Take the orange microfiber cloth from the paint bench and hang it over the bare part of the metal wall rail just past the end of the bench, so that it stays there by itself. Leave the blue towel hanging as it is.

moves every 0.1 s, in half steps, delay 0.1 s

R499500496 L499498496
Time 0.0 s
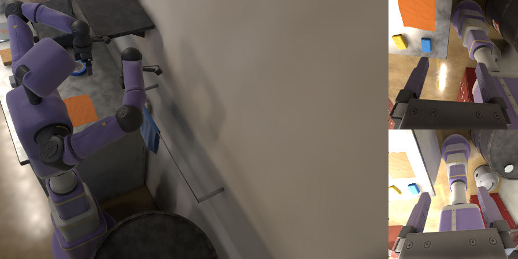C554 R478740450500600500549500413068e481702394 L430751489500600500549500413068e374701497

E495490
E483468
E470444
E464433
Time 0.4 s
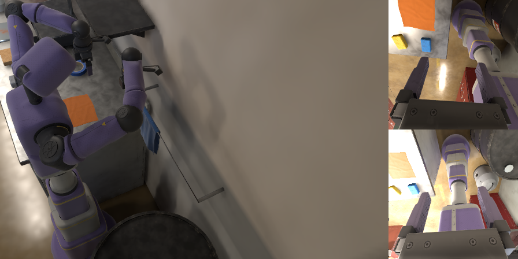C554 R478740450500600500549500413068e481702394 L430751489500600500549500413068e374701497

E471446
hold
hold
hold
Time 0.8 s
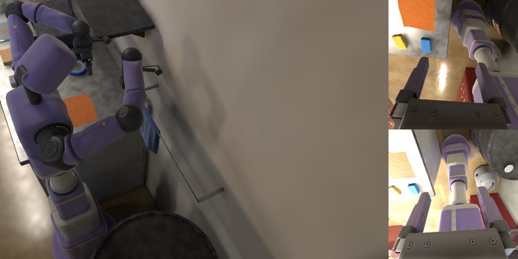C554 R478740450500600500549500413068e481702394 L430751489500600500549500413068e374701497

hold
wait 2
R498500493 L497502497
R503508481501500499500 L493512499500498500500
R511518464503500497500 L490524502500494500500
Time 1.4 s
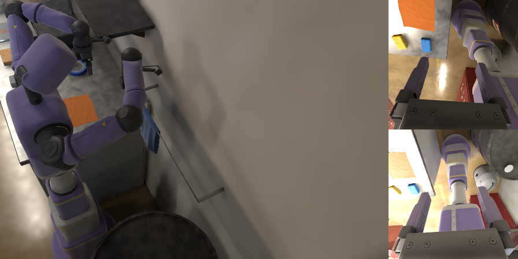C554 R478740450500600500549500413068e481702394 L430751489500600500549500413068e374701497

R518530444504500496500 L488540505500492500500
R524538428504500493500 L484552510500490500496
R526544416505502491500 L481564513501488499500
R527548412505502491500 L475574516503486500493
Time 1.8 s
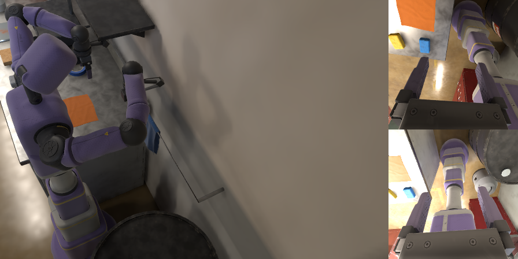C554 R482747439504600503549500413068e486705382 L427760491500600499554499416068e372707499

R530550412504500490500 L474576517501484501500
R530550412504500490500e495534412 L476576519500484500500
R530550412504500490500e486536410 L477578520500484500500
R530550412504500490500e477542411 L477578523501482501496
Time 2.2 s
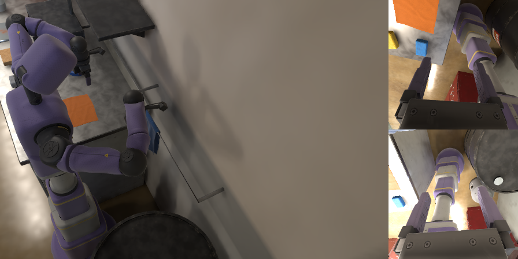C554 R489758421511599507548501412068e487713361 L423777495500600499563499423061e368720502

R530550412504502490500 L482576524503482500500
R531550410505502488500 L486576525503482500497
R531550410505502488500 L486576528501480501500
R530550412505502488500 L489578530500478500497
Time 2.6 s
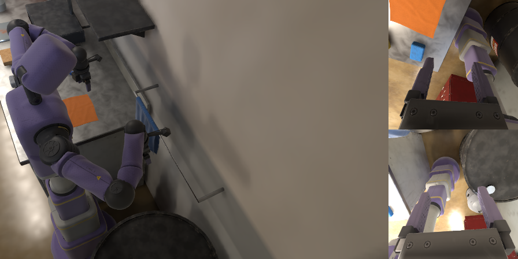C554 R496769402519598511548500412068e479723341 L420795501500600500573500432054e367727503

R531548413506500487500 L493578532501478499500
R531548413505500486500 L496576531503480500497
R531550413505502486500 L499576534501478501500
R533550412506502487500e431526466 L502576537501478501497
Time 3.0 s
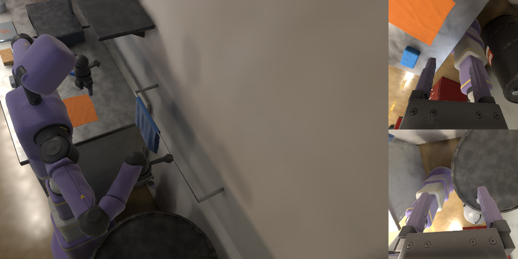C554 R502780383528595516548501412068e463732326 L419812507500600500583500444048e367744501

R533550412508502485500 L504574535503478500500
R531550413506502484500 L505572534501478499500
R527544418505502486500 L503562530501480499500
R525540426505502488500 L502552525503484500497
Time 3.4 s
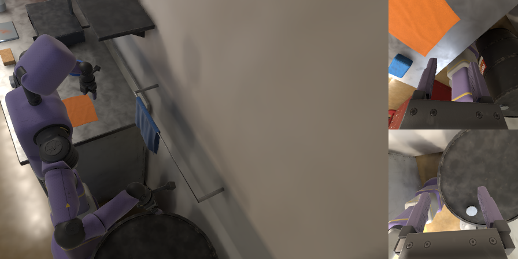C554 R509791365538590521547501412068e449736320 L420829515500600500591500458045e372759497

R519530445502500491500 L498538520503488500500
R512518462501500493500e503490500 L499524513500492500500
R504508480 L498512506500496500500
hold
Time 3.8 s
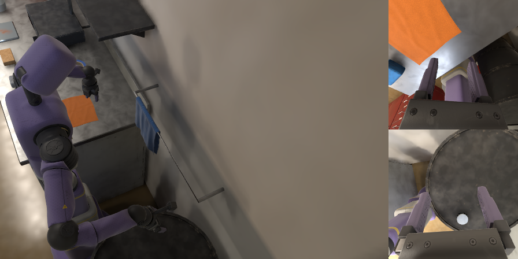C554 R514798352544587523547500411068e446736319 L421838519500600500594500467042e377766494

hold
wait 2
L497498500
R496498499
L496498499
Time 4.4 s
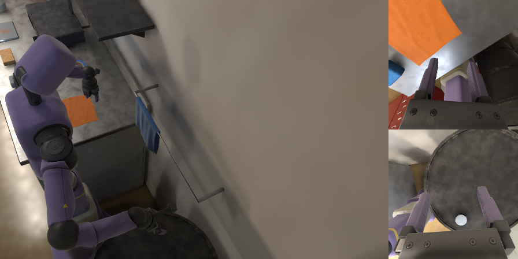C554 R514799352544587523546500411068e446735319 L421838519500600500595500467042e377766494

L496498499
R497498500
hold
hold
R499506499e511490502 L499506499e501510499
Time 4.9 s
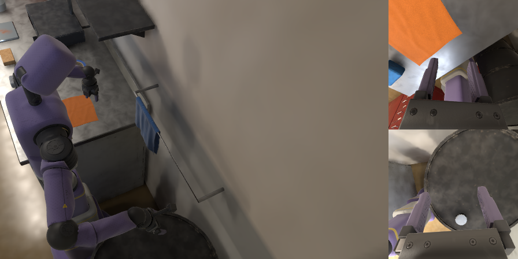C554 R514798352544587523546500411068e446735319 L421838519500600500595500467042e377766494

R499518499e519488503 L499520499e501526496
R497532500e519502506 L497534500e501540496
R497544500e519514506 L497544500e502548494
R497552500e522520509 L497552500e507554493
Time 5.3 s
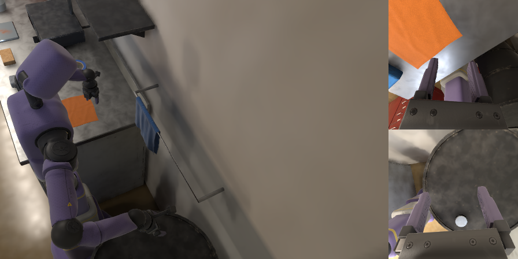C554 R514803352544587523546500411068e449734319 L421843519500600500595500467042e377771494

R497546500e516526506 L497546500e504550496
R496542499e510530504 L497542500e503546497
R496540499e509530505 L499540499e503544497
R499540499e509532505 L499538499e501544499
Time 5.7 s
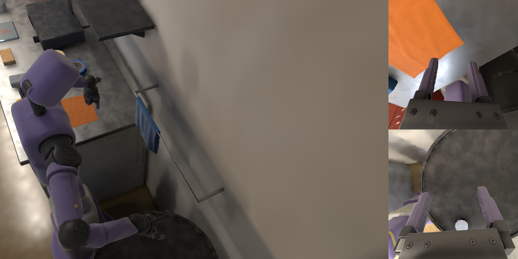C554 R514814352544587523546500411068e452739321 L421853519500600500595500467042e378782492

R499540499e509534505 L499540499e501544499
R497540500e509532505 L497542500e503544497
R497538500e509530505 L497538500e501542499
R497536500e509530505 L497536500e501544499
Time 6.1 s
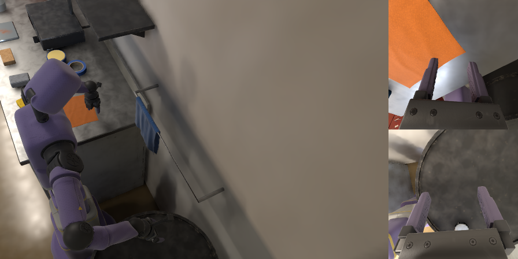C554 R514824352544587523546500411068e454746322 L421864519500600500595500467042e378792492

R496534499e507528507 L497534500e500544497
R497526497e506522505 L499526499e497538500
R499512499e506508505 L499514499e497524500
Re504498504
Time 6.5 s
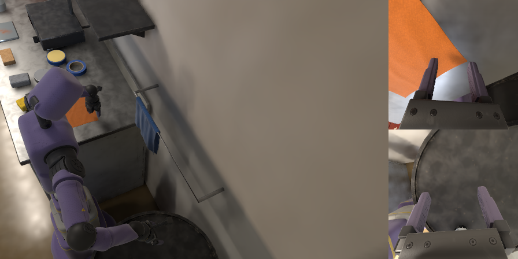C554 R514831352544587523546500411068e455752323 L421870519500600500595500467042e377801492

hold
R497500500
hold
hold
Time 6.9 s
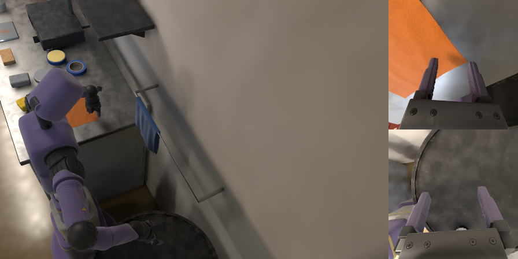C554 R514831352544587523546500411068e455751323 L421871519500600500595500467042e377802492

L489506498
L478514494500502500500
L478520494500504500500
L486522495
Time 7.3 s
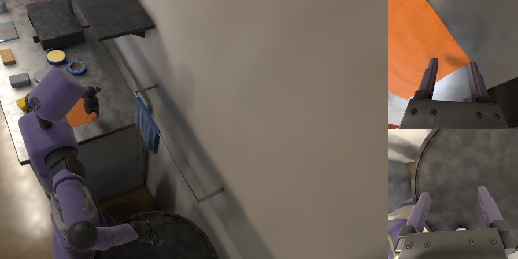C554 R514831352544587523546500411068e455752323 L419872519500600500594500467042e376802491

L493520496
L496514499
L499508499
L499504499
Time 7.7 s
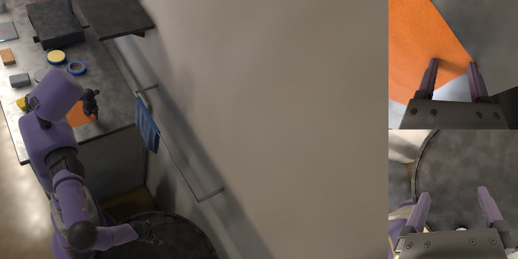C554 R514831352544587523546500411068e456752323 L417876518500600500594500466042e376803490

hold
hold
L497502500500500500490
L494502500500500500490
L494502500500500500490
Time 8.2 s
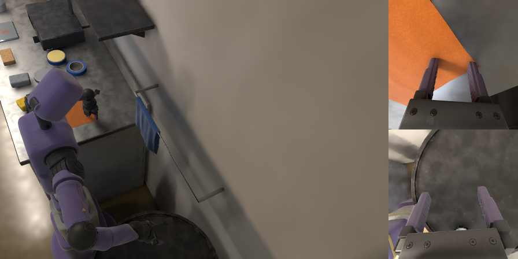C554 R514831352544587523546500411068e456752323 L417876518500600500594500466042e376803490

L494502500500500500490
L493502502500500500490
L492502501500500500490
L492502501500500500490
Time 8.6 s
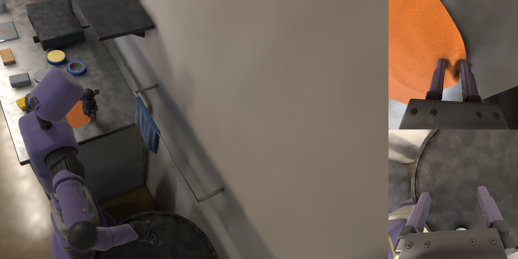C554 R514831352544587523546500411068e456752323 L417876519500600500594500466022e376803490

L493502502500500500494
L493502502500500500494
hold
L494500500500500500495
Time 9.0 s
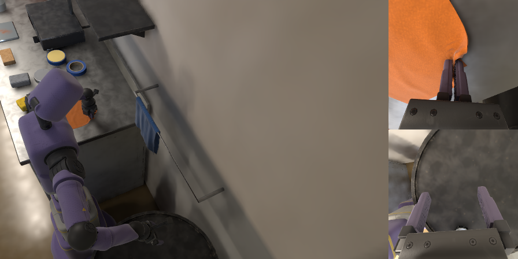C554 R514831352544587523546500411068e456752323 L416876519501600500594500465003e375803490

hold
L497498500
L497494500
L499482499
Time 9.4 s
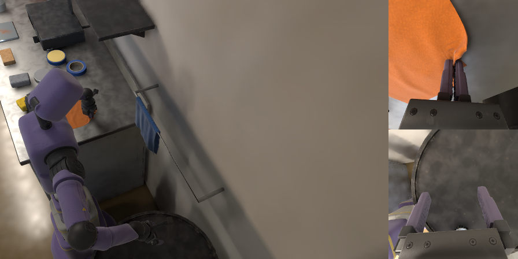C554 R514831352544587523546500411068e456752323 L415876519501600500594500466002e375802490

L500468497500498500500
L502450494
L504436493499496499500
L509424490500494497500
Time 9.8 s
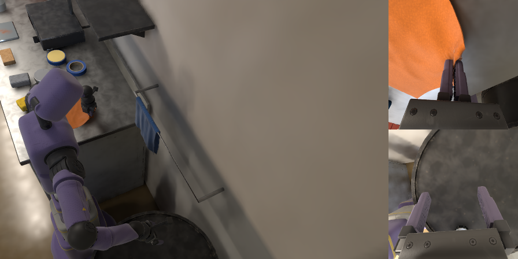C554 R514831352544587523546500411068e455752323 L416871519500600500594500466002e372799492

L515416484500492497500
L520408478498490496500
L524404473500488494500
L525402472500488494500
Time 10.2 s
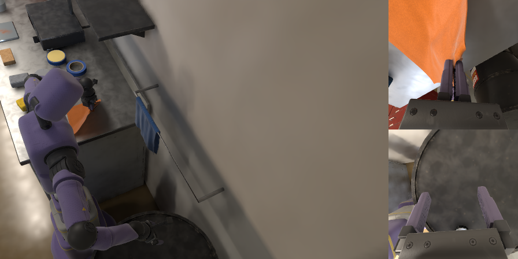C554 R514831352544587523546500411068e456752323 L419854516502600501596498471002e367790496

L527402473498488493500
L525406474498486493500
L521412476500488494500
L519424479498490496500
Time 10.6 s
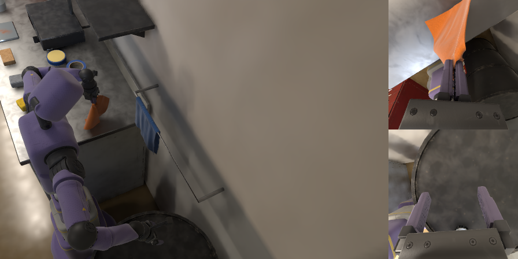C554 R514831352544587523546500411068e456752323 L426830509507600501598493481002e367782499

L515438484498492496500
L509456490500494497500
L504472493500496497500
L501486496
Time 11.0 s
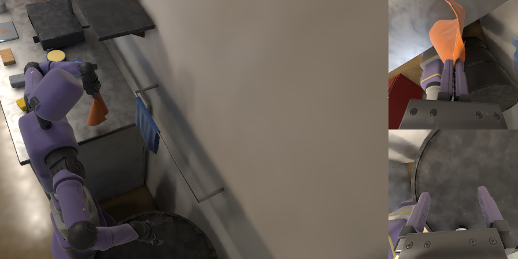C554 R514831352544587523546500411068e456752323 L429817506509600502599491487002e370778502

hold
hold
hold
hold
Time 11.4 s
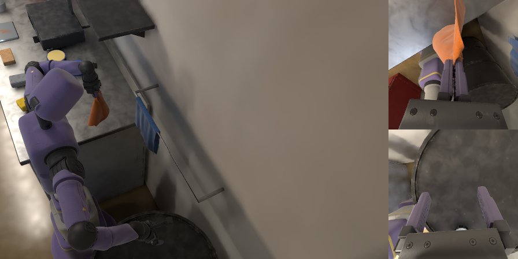C554 R514831352544587523546500411068e455752323 L430815505510599502599490488002e370778502

L496498499
hold
hold
hold
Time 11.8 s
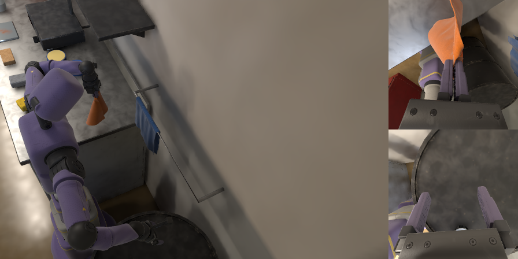C554 R514831352544587523546500411068e455752323 L430814505510599502599490488002e370778502

hold
hold
hold
hold
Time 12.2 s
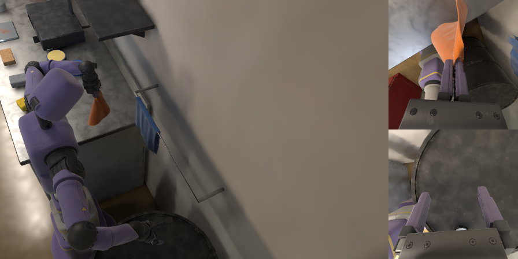C554 R514831352544587523546500411068e455752323 L430815505510599502599490488002e370778502

hold
hold
hold
hold
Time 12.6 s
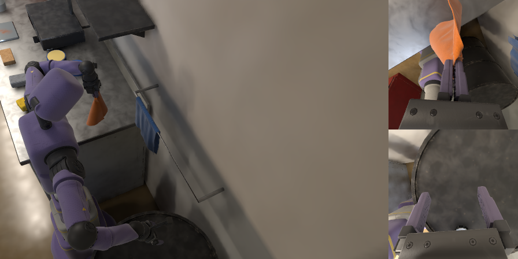C554 R514831352544587523546500411068e455752323 L430815505510599502599490488002e370778502

hold
hold
hold
hold
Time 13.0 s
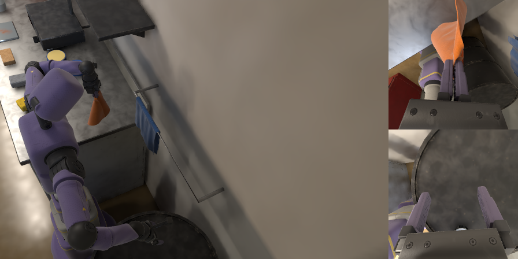C554 R514831352544587523546500411068e455752323 L430815505510599502599490488002e370778502

hold
hold
hold
hold
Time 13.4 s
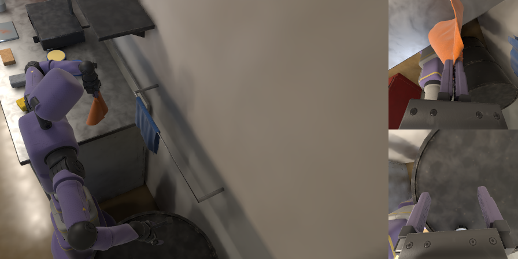C554 R514831352544587523546500411068e455752323 L430815505510599502599490488002e370778502

hold
hold
hold
hold
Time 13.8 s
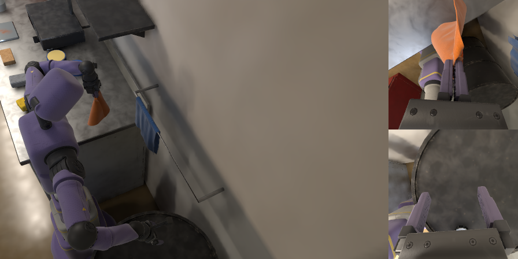C554 R514831352544587523546500411068e455752323 L430815505510599502599490488002e370778502

hold
hold
hold
hold
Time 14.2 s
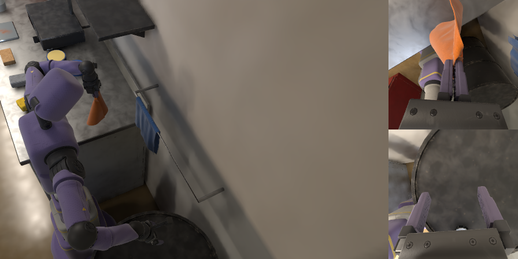C554 R514831352544587523546500411068e455752323 L430815505510599502599490488002e370778502

hold
hold
hold
hold
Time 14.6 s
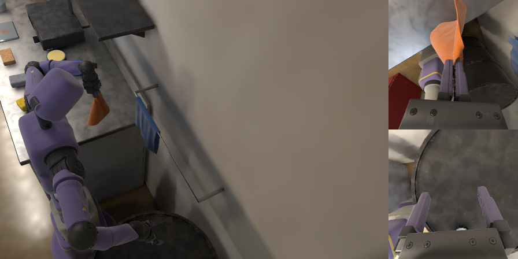C554 R514831352544587523546500411068e455752323 L430815505510599502599490488002e370778502

hold
hold
hold
hold
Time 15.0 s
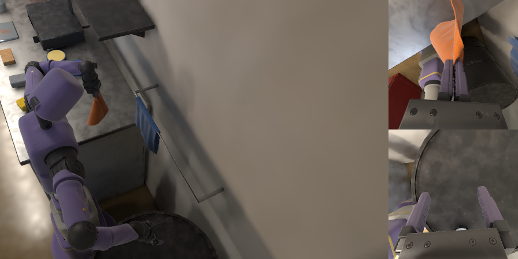C554 R514831352544587523546500411068e455752323 L430815505510599502599490488002e370778502

hold
hold
hold
hold
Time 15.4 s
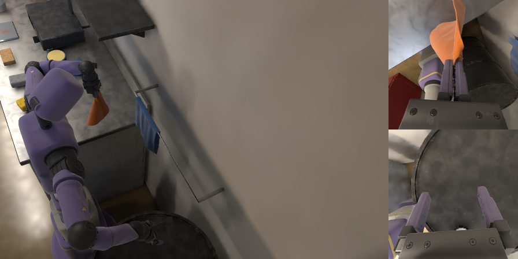C554 R514831352544587523546500411068e455752323 L430815505510599502599490488002e370778502

hold
hold
hold
hold
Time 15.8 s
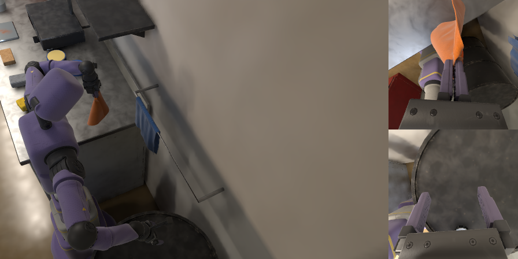C554 R514831352544587523546500411068e455752323 L430815505510599502599490488002e370778502

hold
L506488490500498497500
L520474475500498494500
L533460460499498492500e536508511
L544450448499496489500e551500515
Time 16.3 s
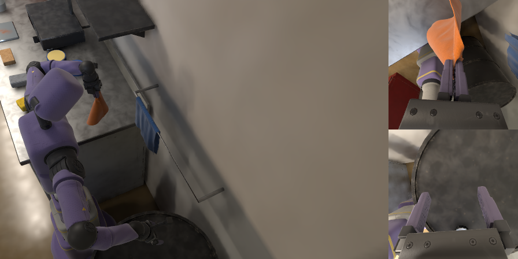C554 R514831352544587523546500411068e456752323 L432812503512599502599488489002e372779503

L550442440499496486500e566500516
L554436436498496485500e584498513
L555434434498496485500e591486511
L555434434498496485500e593472507
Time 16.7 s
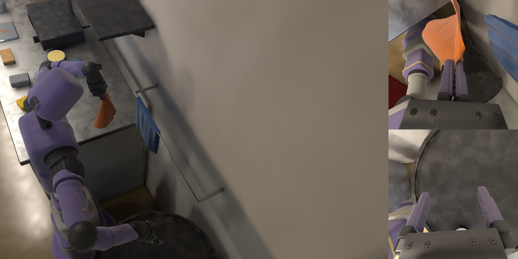C554 R514831352544587523546500411068e456751323 L443800490521598502597479491002e386779506

L555436434498496485500e591460500
L557436433499496483500e585444495
L557436433497496482500e577438488
L557436433496496480500e568432483
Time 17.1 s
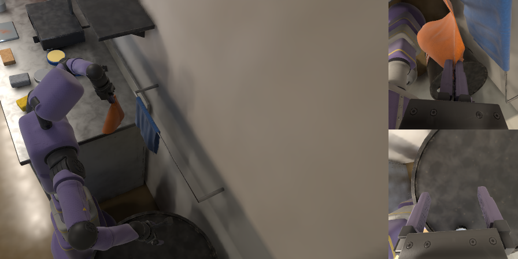C554 R514831352544587523546500411068e456751323 L456786476531595503595469495002e406770506

L558436434497496479500e559426475
L558436434497496476500e551426470
L558436434497496473500e553440461
L560438433498496472500
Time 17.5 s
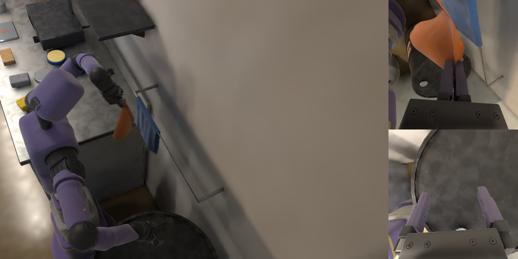C554 R514831352544587523546500411068e455751323 L468774463543590504590457498002e419754501

L562440432500498470500
L564440431498498469500
L564440431498498466500
L562440432498498463500
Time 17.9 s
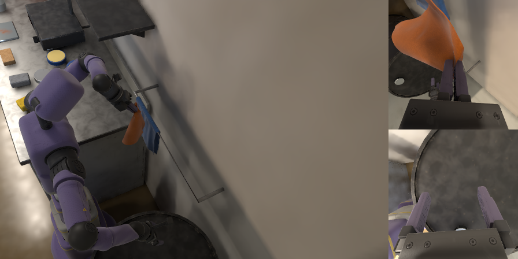C554 R514831351544587523546500411068e455751323 L484759446562578505578438500002e431744489

L565442435498498460500
L571444438498498460500
L582450447499498462500
L590458459499498462500
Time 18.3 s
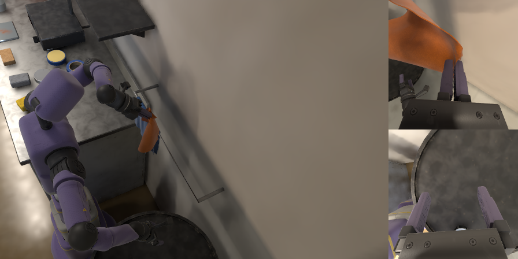C554 R514831351544587523546500411068e455751323 L499747431580559506559419503002e439739476

L596470478501500463500
L600482495501500466500
L603494508501500469500
L599506515501500472500
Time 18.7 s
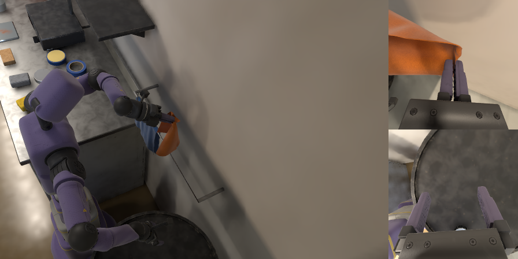C554 R514831351544587523546500411068e455751323 L521740425593537508537407503002e445741465

L580530515500502479500
L557554511501502487500e518542471
L526574507501500496500e511538488
L500586503499500504500e510546501
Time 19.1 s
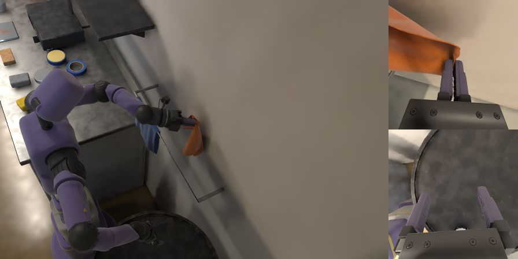C554 R514831351544587523546500411068e455751323 L540746427597523507523403502002e450749458

L489590501498500509500e510560504
L487590497499500510500e506564500
L484590494499500510500e501566496
L477582490499500510500e498564496
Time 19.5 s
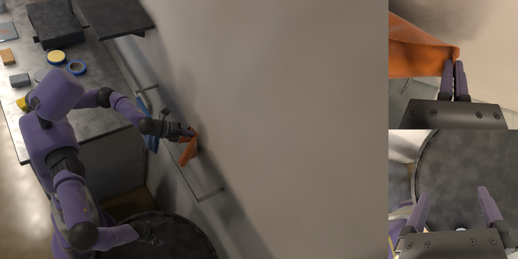C554 R514831351544587523546500411068e455751323 L540763427596526507526403502002e451761460

L459558483498500511500e497544500
L443538474499500513500e496534502
L436516467499500513500e497528495
L434504466499500513500e499518489
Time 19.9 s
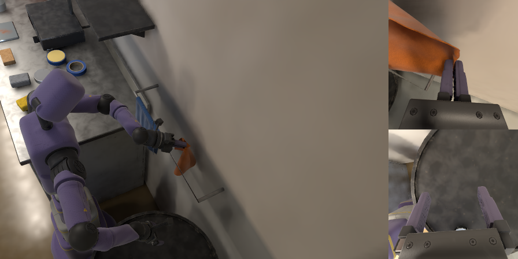C554 R514831351544587523546500411068e455751323 L532780423593535507535406503002e450772461

L435506464498500514500e499508492
L437516466500502516500
L441528470498504517500
L444540472498504517500
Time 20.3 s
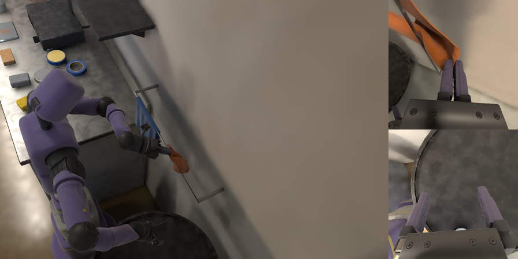C554 R514831351544587523546500411068e455751323 L518782415589544506544410503002e450775460

L455552476500504516500
L463558481500504516500
L475564489499504513500e487544488
L487568497501504508500e481554488
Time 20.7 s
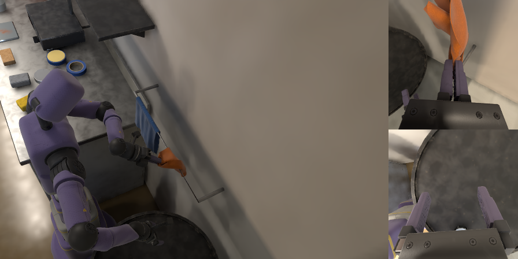C554 R514831351544587523546500411068e455751323 L510791410584553504553415502002e448781459

L500568506e480550493
L512564511500504500500
L522558517
L530550521500504497500
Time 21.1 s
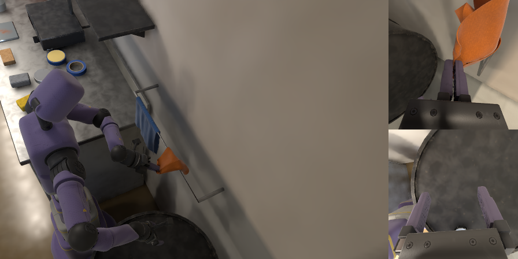C554 R514831351544587523546500411068e455751323 L510808410582558501558418501002e444792458

L527538518498504496500e487522494
L519524514
L508510509500500497500
hold
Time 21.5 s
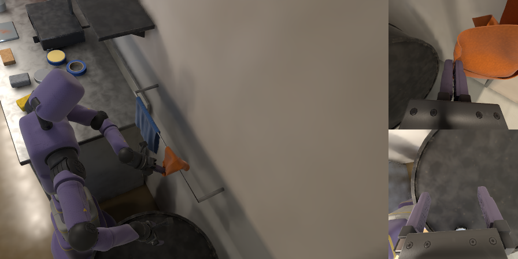C554 R514831351544587523546500411068e455751323 L515817413582557499557418500002e441796458

L496498502
hold
hold
hold
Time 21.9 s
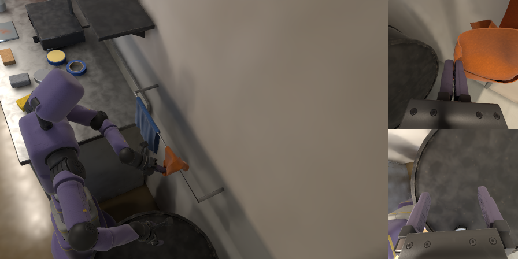C554 R514831351544587523546500411068e455751323 L516818414583556499556417500002e441796458

hold
L496496502
hold
hold
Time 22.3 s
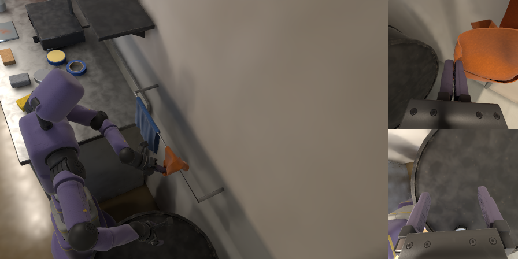C554 R514831351544587523546500411068e455751323 L516818414583556499556417500002e441796458

hold
hold
L494498500500500500513
L494498500500500500528
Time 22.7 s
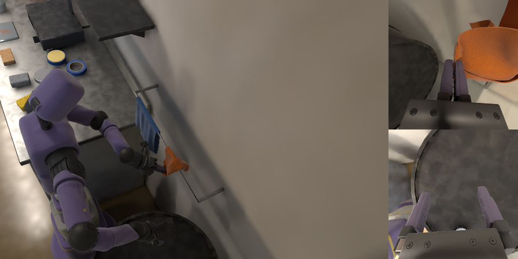C554 R514831351544587523546500411068e455751323 L516818414583556499556417500002e441796458

L492498501
L490498499500500500533
L481500497497500503500
L467500492496500507519
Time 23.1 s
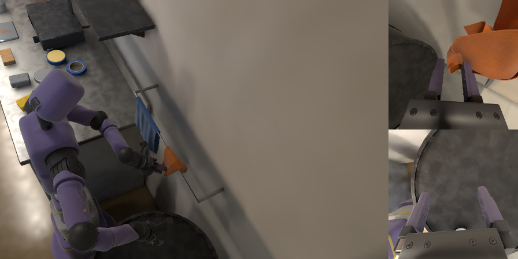C554 R514831351544587523546500411068e455751323 L515818414583556499556417500032e441797458

L450500488495500512500
L437500484492500515513
L434502481491500516500e483524495
L438502483490500515505e482526490
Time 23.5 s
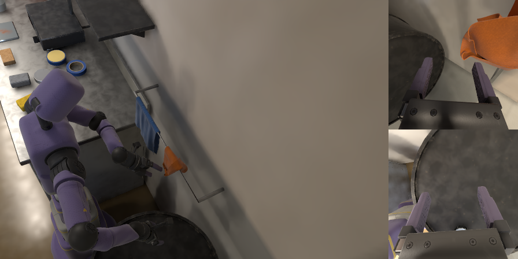C554 R514831351544587523546500411068e455751323 L506818411578562497562422503063e438800459

L452500487492500512500
L467500492496500507500
L481500497499500504500
hold
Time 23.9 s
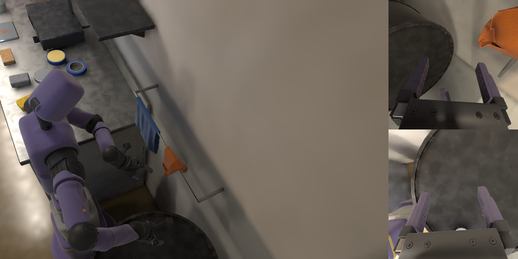C554 R514831351544587523546500411068e455751323 L496818408573568493569428507068e435804458

hold
hold
hold
hold
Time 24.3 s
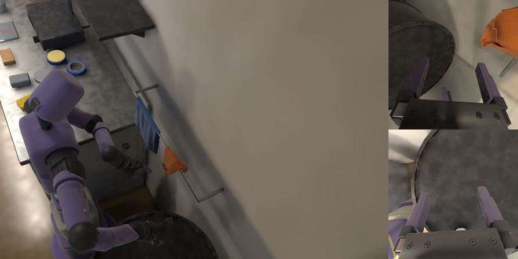C554 R514831351544587523546500411068e455751323 L495819408572569493570428507068e435804458

hold
hold
hold
hold
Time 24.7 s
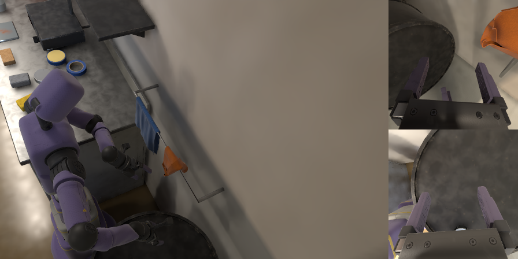C554 R514831351544587523546500411068e455751323 L495819408572569493569428507068e435804458

hold
hold
hold
hold
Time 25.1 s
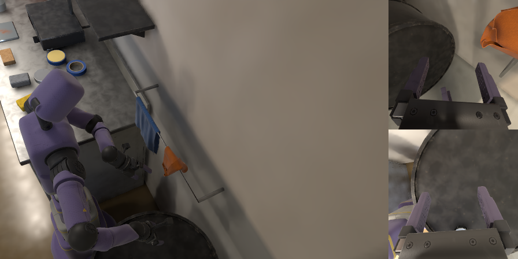C554 R514831351544587523546500411068e455751323 L495819408572569493569428507068e435804458

hold
hold
hold
hold
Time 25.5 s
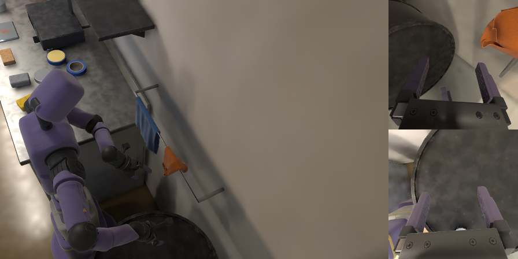C554 R514831351544587523546500411068e455751323 L495819408572569493569428507068e435804458

done
